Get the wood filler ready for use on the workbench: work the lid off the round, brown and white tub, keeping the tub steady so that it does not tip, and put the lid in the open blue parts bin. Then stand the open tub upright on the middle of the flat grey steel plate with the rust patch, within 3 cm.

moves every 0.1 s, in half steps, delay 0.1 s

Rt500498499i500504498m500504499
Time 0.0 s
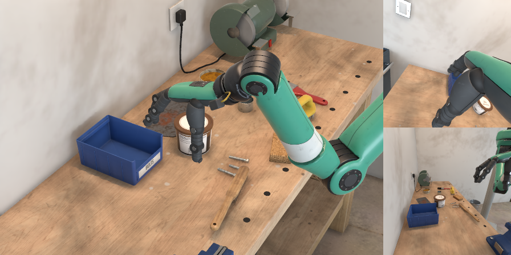C536 R487706528471596498429479567119t521487652i530630654m506630655

Rt500494498i501508497m500507499
hold
hold
hold
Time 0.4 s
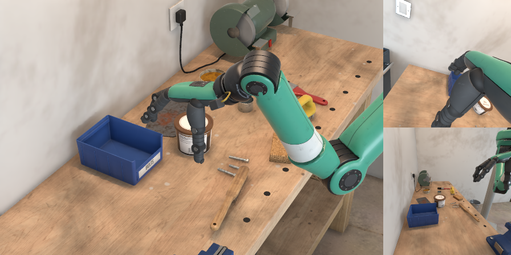C536 R487706528471596498429479567119t521481650i531638650m506637654

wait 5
R504506516498502501500
R509514534498504501500
R515522558496508502500
R520528578496512505500
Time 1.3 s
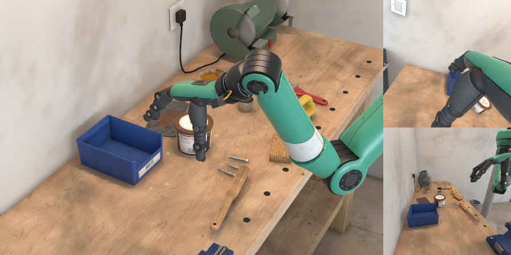C536 R489708533470595498430480569119t521481650i531638650m506637654

R522534591496514505500
R524536594495514503500
R525536596495514503500
R525538596496514505500
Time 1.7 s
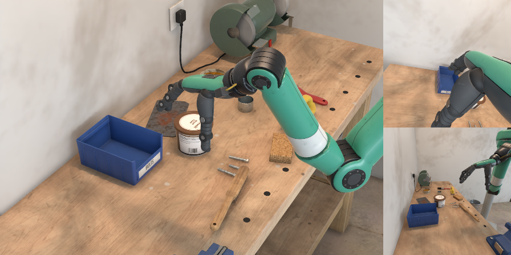C536 R494716553467594497439481577119t521481650i531638650m506637654

R524538594496514505500
R525536596495514503500
R525536596495514503500
R525538596496514505500
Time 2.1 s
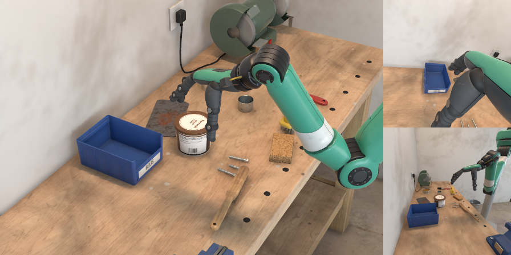C536 R499724575464593496448483583119t521481650i531638650m506637654

R525538596496514505500
R524536594496514505500
R524536594496514505500
R526536593497514504500
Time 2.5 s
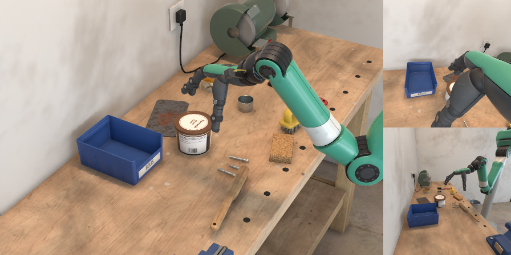C536 R504733597460592496457485589119t521481650i531638650m506637654

R525538596497514504500
R522540595496516505500
R517544591494518506500
R508548582494518506500
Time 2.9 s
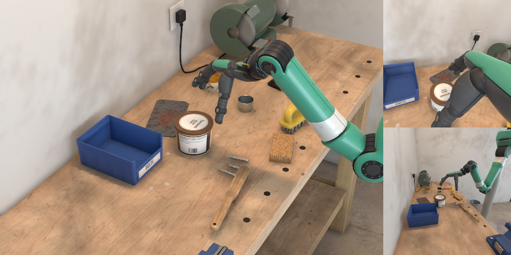C536 R509742618457590497468488594119t521481650i531638650m506637654

R497548565494518506500
R487544543496516505500
R482534521497512504500
R482522505499510503500
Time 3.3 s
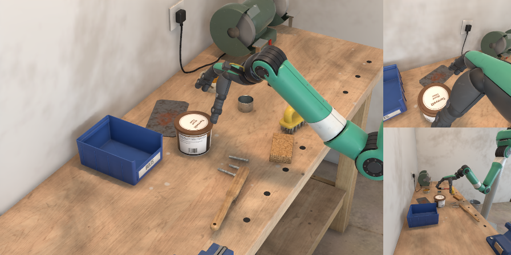C536 R508752631454589498480492598119t521481650i531638650m506637654

R488510500
hold
hold
hold
R493510499
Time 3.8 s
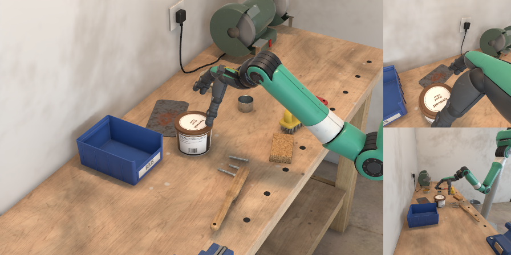C536 R506754631453588499483492598119t521481650i531638650m506637654

R486522499
R479534500
R476542502
R474542503
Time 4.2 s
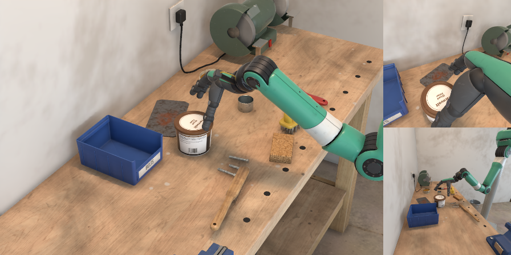C536 R503759631453588499483492598119t521481650i531638650m506637654

R476538502
R482528501
R489518501
R496510500
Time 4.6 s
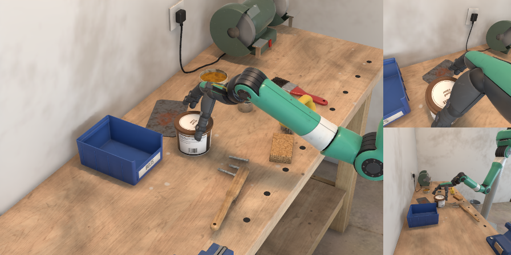C536 R498767631453588499483492598119t521481650i531638650m506637654

hold
hold
hold
Rt502514503m500484502
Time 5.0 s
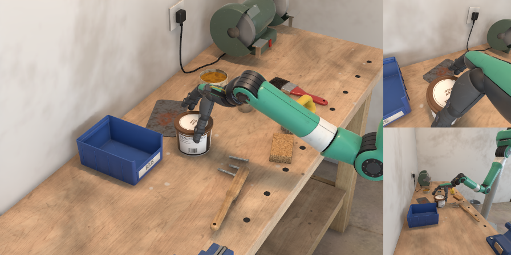C536 R497768631453588499483491598119t521481650i531638650m506637654

Rt503515503m500480502
Rt502516502m500480501
Rt502512501m500482500
Rt501508501m500481500
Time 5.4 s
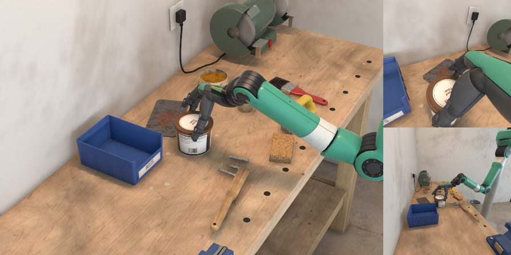C536 R497768631453588500483491598117t524492652i531638650m506622655

Rm500481499
Rt500509501
hold
Rt500512502m501485500
hold
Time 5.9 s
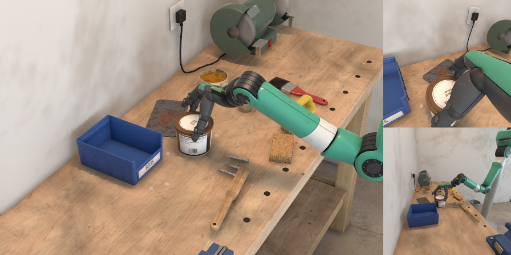C536 R497768632453588500483491598118t524489651i531638650m505619655

hold
hold
R501496502
R499492503t498510501
R498490501
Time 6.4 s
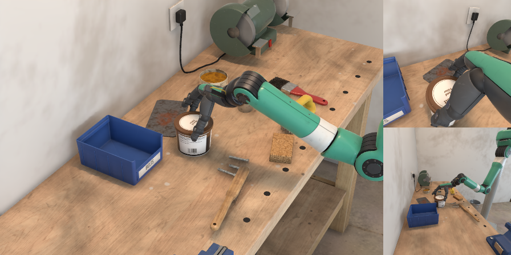C536 R497768631453588500483491598117t526491652i531638650m505620655

R500486500
R500480500498500501500t498508500m502482499
R502480499
R500470500
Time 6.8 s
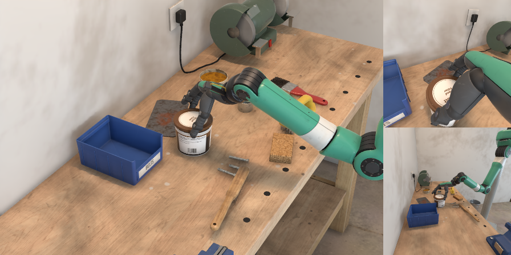C536 R497765632452588499483492598116t527493653i531638650m505622655

R500460500
R500462500
R500470500
R500482500
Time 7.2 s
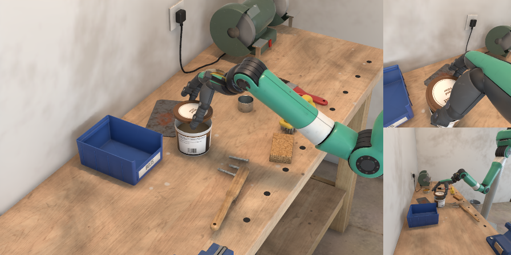C536 R497758631452588499483492598116t527493652i531638650m505622655

hold
hold
hold
R485498494501496497500
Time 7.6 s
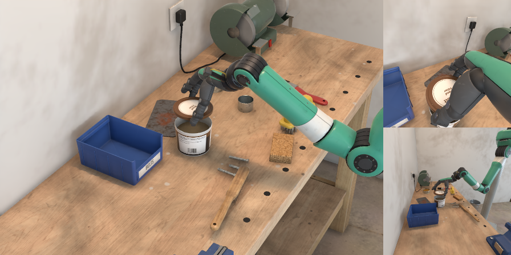C536 R497756631452588499483492598116t527493652i531638650m505622655

R466496489502492495500
R444494480502488492500
R424492473503484489500
R411492466502480487500
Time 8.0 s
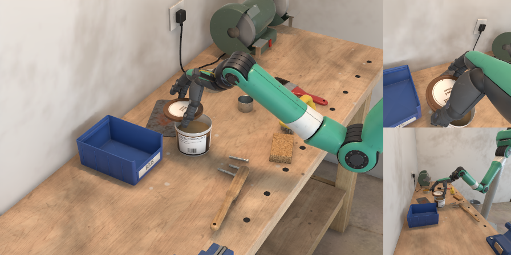C536 R488755628457590497475492597116t527493652i531638650m505622655

R406494465502478487500
R406498465503480489500
R406502465505480488500
R407504464505478488500
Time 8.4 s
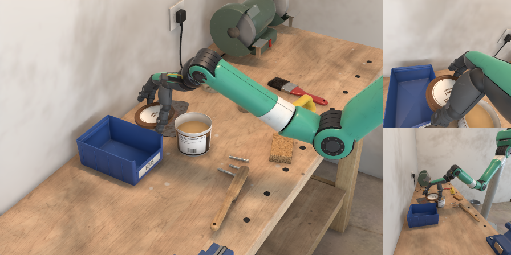C536 R467754620468594493460493591116t527493652i531638650m505622655

R411506466503480489500
R426506472502484492500
R440506478502486495500
R459506484501490497500
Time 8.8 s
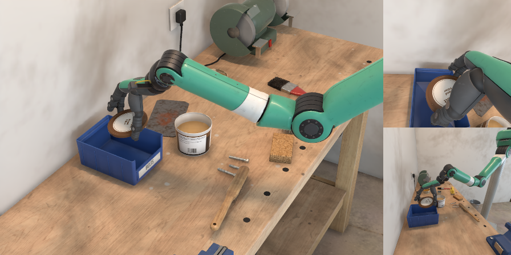C536 R449756613478597492447495584116t527493652i531638650m505622655

R475504491502494499500
R488502495
hold
R500500500
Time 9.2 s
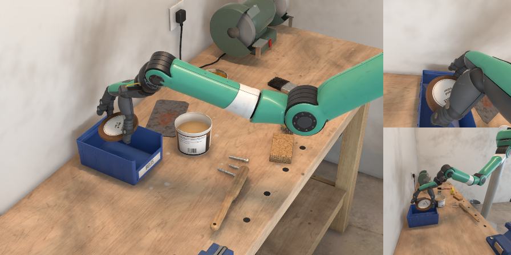C536 R445757611479597492443495582116t527493652i531638650m505622655

hold
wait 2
R499512503
R500528504
R503546505
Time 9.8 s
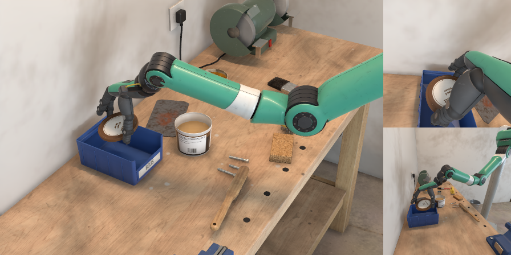C536 R444758611479597492443495582116t527493652i531638650m505622655

R503556505
R502564504
R501566502
R500562500
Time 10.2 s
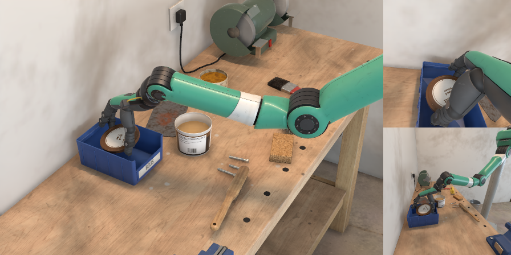C536 R445770612479597492443495582116t527493652i531638650m505622655

R500554500
R502540499
R502530499
R500522500
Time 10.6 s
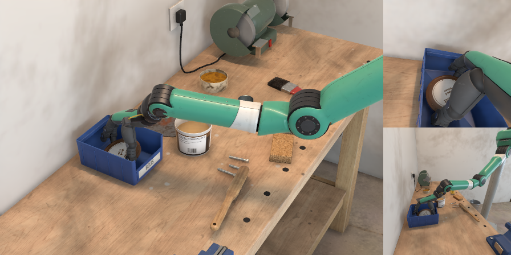C536 R445782612479597492443495582116t527493652i531638650m505622655

R500516500
R500508500
hold
hold
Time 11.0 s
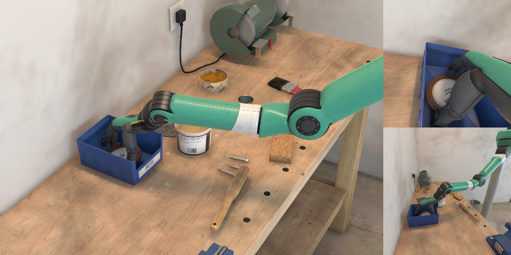C536 R445786612479597492443495582116t527493652i531638650m505622655

Rt496495500m500510500
Rt495493499m500516498
Rt496498500m500520496
Rt498492497m500512497
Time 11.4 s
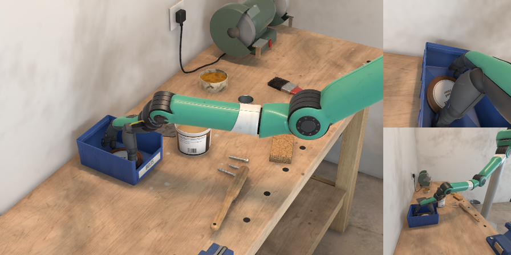C536 R445786612479597492443495582119t523488652i531638650m505633654

Rt499493498m500501500
Rt499496499m500495502
Rm500494502
Rt500502501
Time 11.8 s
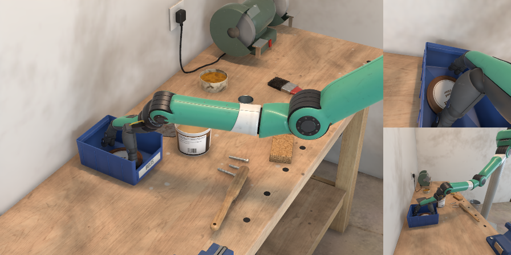C536 R445786612479597492443495582119t521481650i531638650m505637654

hold
hold
hold
R500484500
R500464500
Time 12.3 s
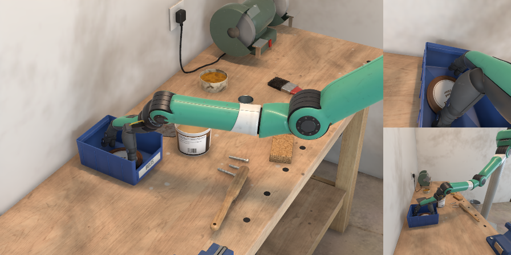C536 R445786612479597492443495582119t521483651i531638650m505635654

R500440500
R500422500
R501406502499502498500
R508404502497502499500
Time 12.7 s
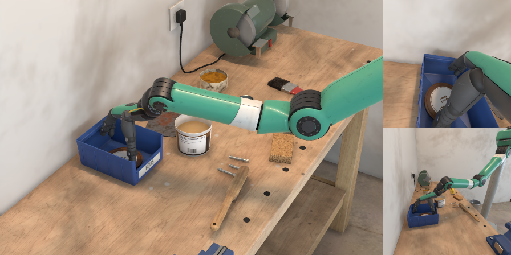C536 R445774612479597492443494582119t521483651i531638650m505635654

R532416512497504504500
R560436522494510506500
R580466529492512507500
R591492533491514509500
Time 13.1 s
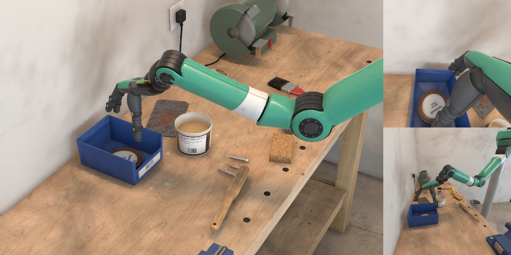C536 R452755615475596490448495585119t521483651i531638650m505635654

R596504534491516509500
R599506535491516509500
R597508536490516507500
R597508536490516507500
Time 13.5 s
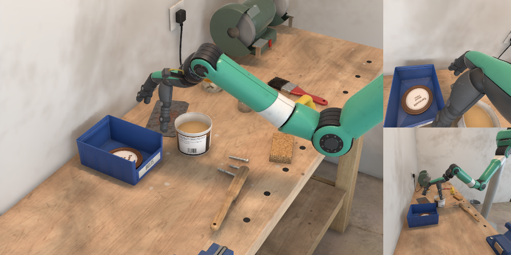C536 R472754622466593488458496591119t521483651i531638650m505635654

R594508535491514509500
R590506531491514509500
R576506527492512507500
R560506522493510504500
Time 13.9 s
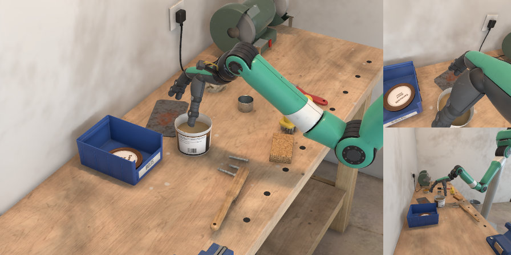C536 R493755630457589486469500595119t521483651i531638650m505635654

R543504516495508503500
R528502510
R515502506500502500500
hold
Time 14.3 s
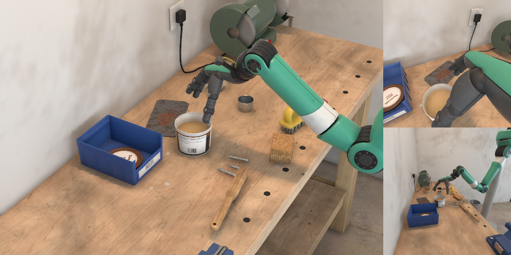C536 R503755634454587486474502597119t521483651i531638650m505635654

hold
hold
R495512498
R489526497
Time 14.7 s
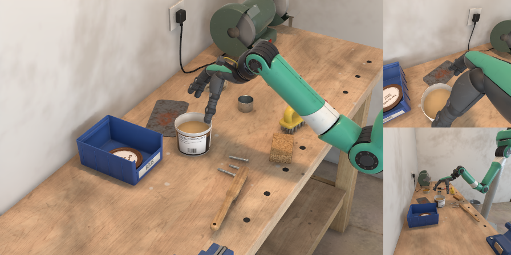C536 R503756634453587486475502597119t521483651i531638650m505635654

R485540494
R483548493
R482548496
R482544496
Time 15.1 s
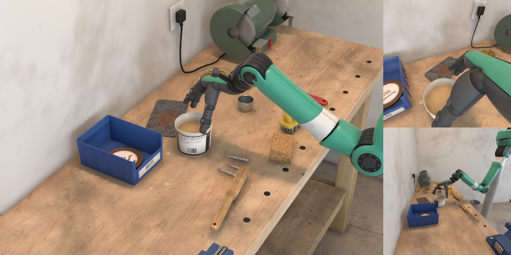C536 R500765633454588486474502597119t521483651i531638651m505635654

R486534496
R492522498
R496510497
R499504498
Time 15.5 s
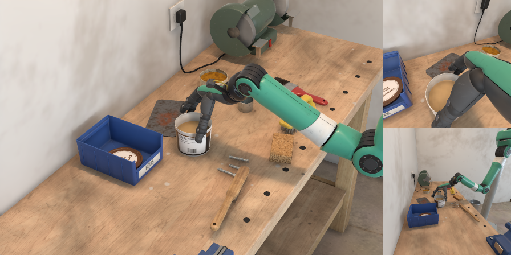C536 R497772632454588486475502597119t521483651i531638650m505635654

hold
hold
Rt500510503i499490504m500493500
Rt500512502i499488504m500491500
Ri499490503
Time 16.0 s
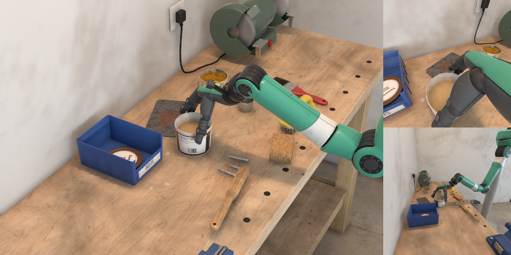C536 R497772632454587486475502597119t521485651i531635652m505633654

Rt500501501i500494501m500495500
Ri500495500m500495500
Ri500495500m500495500
Ri500496500m500495500
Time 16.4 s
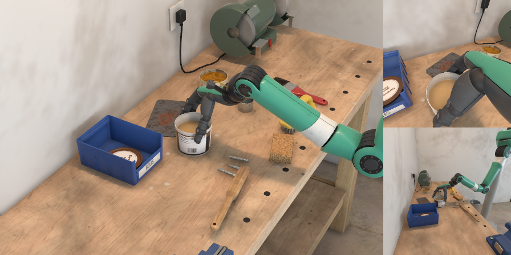C536 R497772632454587486475502597113t521490653i530622655m505623654

Ri500496500m500495500
Ri500496500m500495500
Ri500496500m500495500
Rt501503501i500501500m500499500
Rt501518504i500492501m500496500
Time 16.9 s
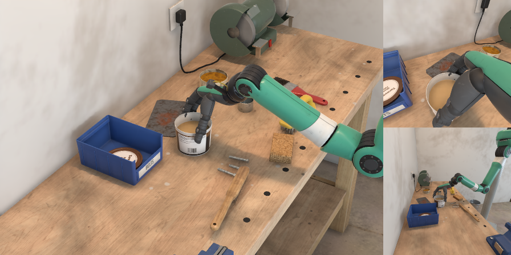C536 R497772632454587486474502597107t521489652i530616655m506617654

Rt501533504i500482501m500491500
Rt501543503i499474500m500486499
hold
Rm501485499
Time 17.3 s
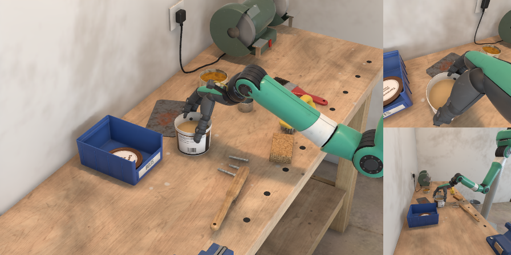C536 R497772632454587486475502597102t521495654i530616655m505617654

Rt501538502i499473500
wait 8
R500492500
R500484500
R500470500
R498456501
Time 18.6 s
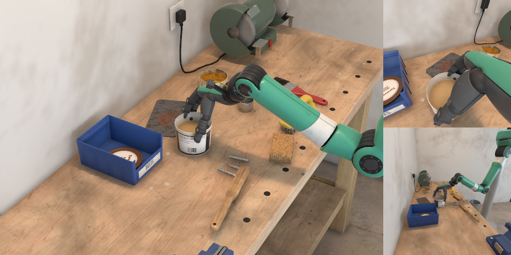C536 R497772632454588486475502597101t520495654i530616655m505617654

R499452503
R503448501
R503454501
R500470500
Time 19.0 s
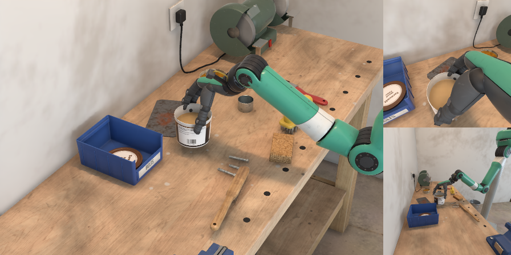C536 R497763632454587486475502597101t520495654i530616655m505617654

R500484500
hold
hold
hold
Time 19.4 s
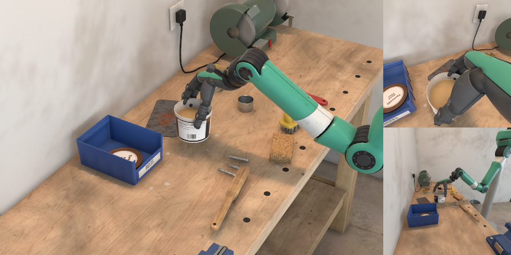C536 R497760632454587486475502597101t520495654i530616655m505617654

R498492508t502536502
R492492518500502500500
R485494531
R481494540500504500500
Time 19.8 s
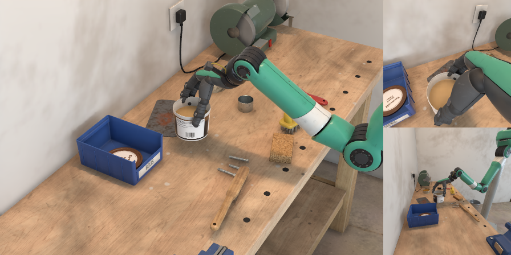C536 R495760635453587486475502597101t520495654i530616655m505617654

R476492552500506500500
R472492561500506500500
R467492568501506502500
R466492571501508502500
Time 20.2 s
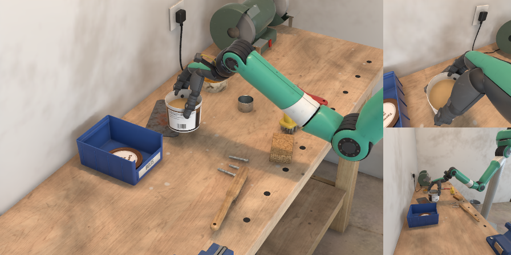C536 R489760647453587487479503598101t519495654i530616655m505617654

R466492571502508499500
R466492571502508499500t504536502
R467498568501508502500
R471506559501506502500
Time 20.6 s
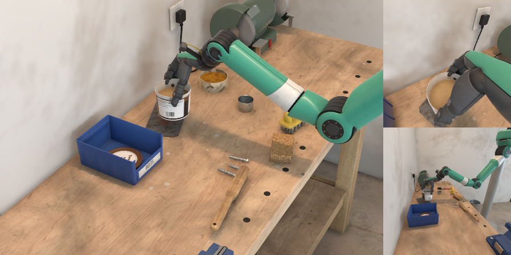C536 R481760663453588490484503599101t520495654i530616655m505617654

R481518540503504501500
R491528521503504501500
R498530508
R501524502
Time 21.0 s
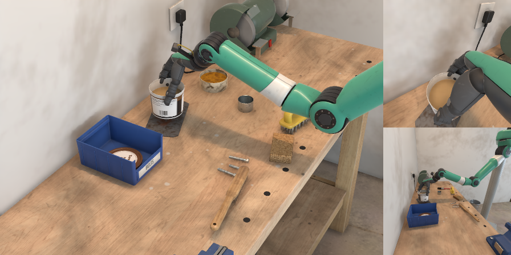C536 R477766671453588491487503599101t520495654i530616655m505617654

R504516498
R502510499
R500502500
hold
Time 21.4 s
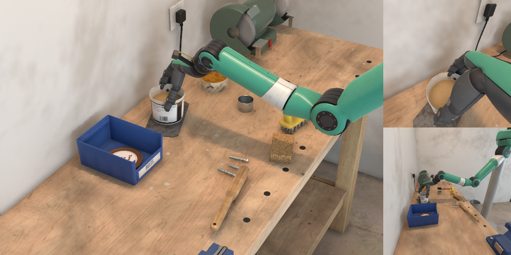C536 R477771671452587492487502599101t521495654i530616655m505617654

hold
Rt497487496i500505500m500516499
Rt496480493i500504500m500519498
Rt497480493i500504500m500520497
R502508499i500505499m500512498
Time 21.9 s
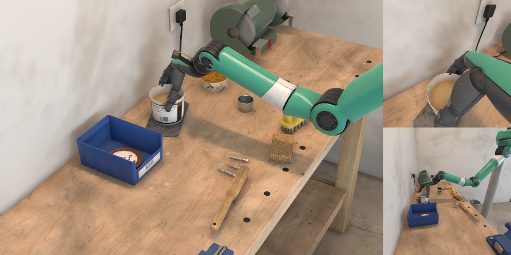C536 R476770671452587492487502599118t518486651i530619655m505629654

Rt500501501i500505500m500503501
Rt500505502i500505499m500499501
Ri501506499m501497501
Rt500503501i501507498
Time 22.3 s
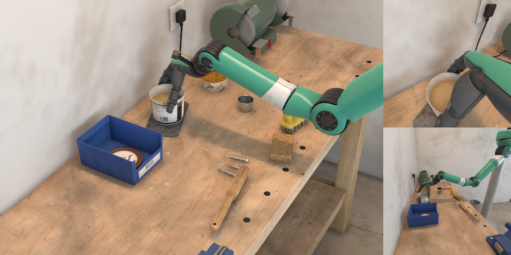C536 R476771671452587492487502599119t517478648i530625654m505639653

Ri501506499
Ri500505498
hold
hold
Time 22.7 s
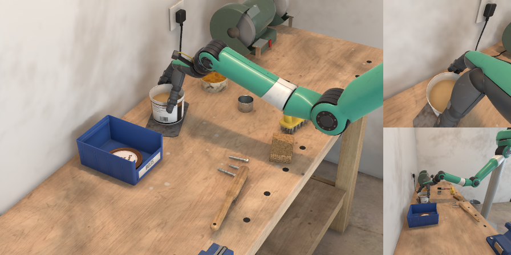C536 R477771671452587492487502599119t517481649i531633652m506637653

R503486501
R507472501
R512456500
R514442501
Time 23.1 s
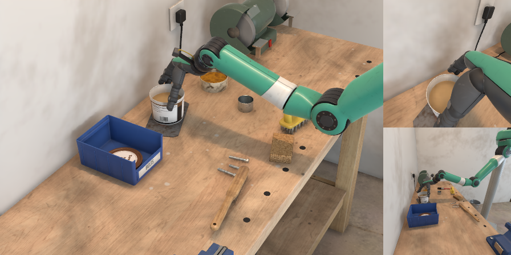C536 R477768671452587492487502599119t517481649i530631653m506637653

R518430504
R521426505
R523426505
R525428504
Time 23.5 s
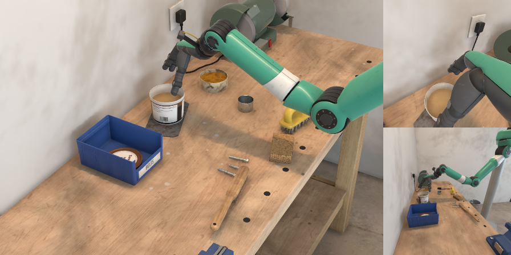C536 R481753671452587492487502599119t517481649i530631653m506637653

R523436504
R518448504
R513464502
R507478501
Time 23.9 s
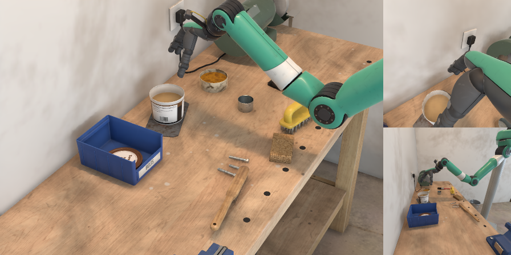C536 R486739672452587492487502599119t517481649i530631653m506637653

R503490501
hold
hold
hold
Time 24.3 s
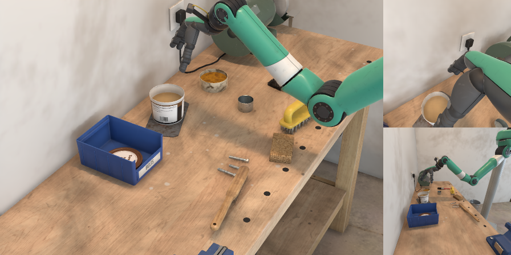C536 R487736673452587492487502599119t517481649i530631653m506637653

hold
hold
hold
hold
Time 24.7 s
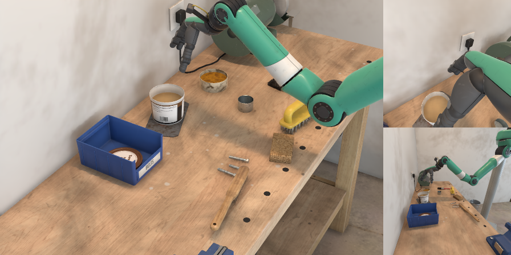C536 R487736673452587492487502599119t517481649i530631653m506637653

hold
hold
hold
hold
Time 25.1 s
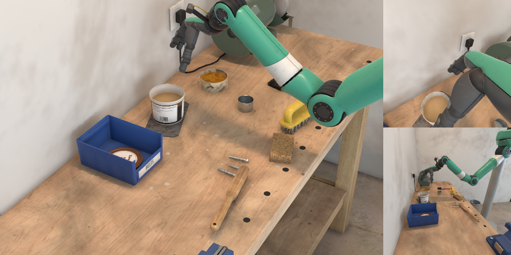C536 R487736673452587492487502599119t517481649i530631653m506637653

done
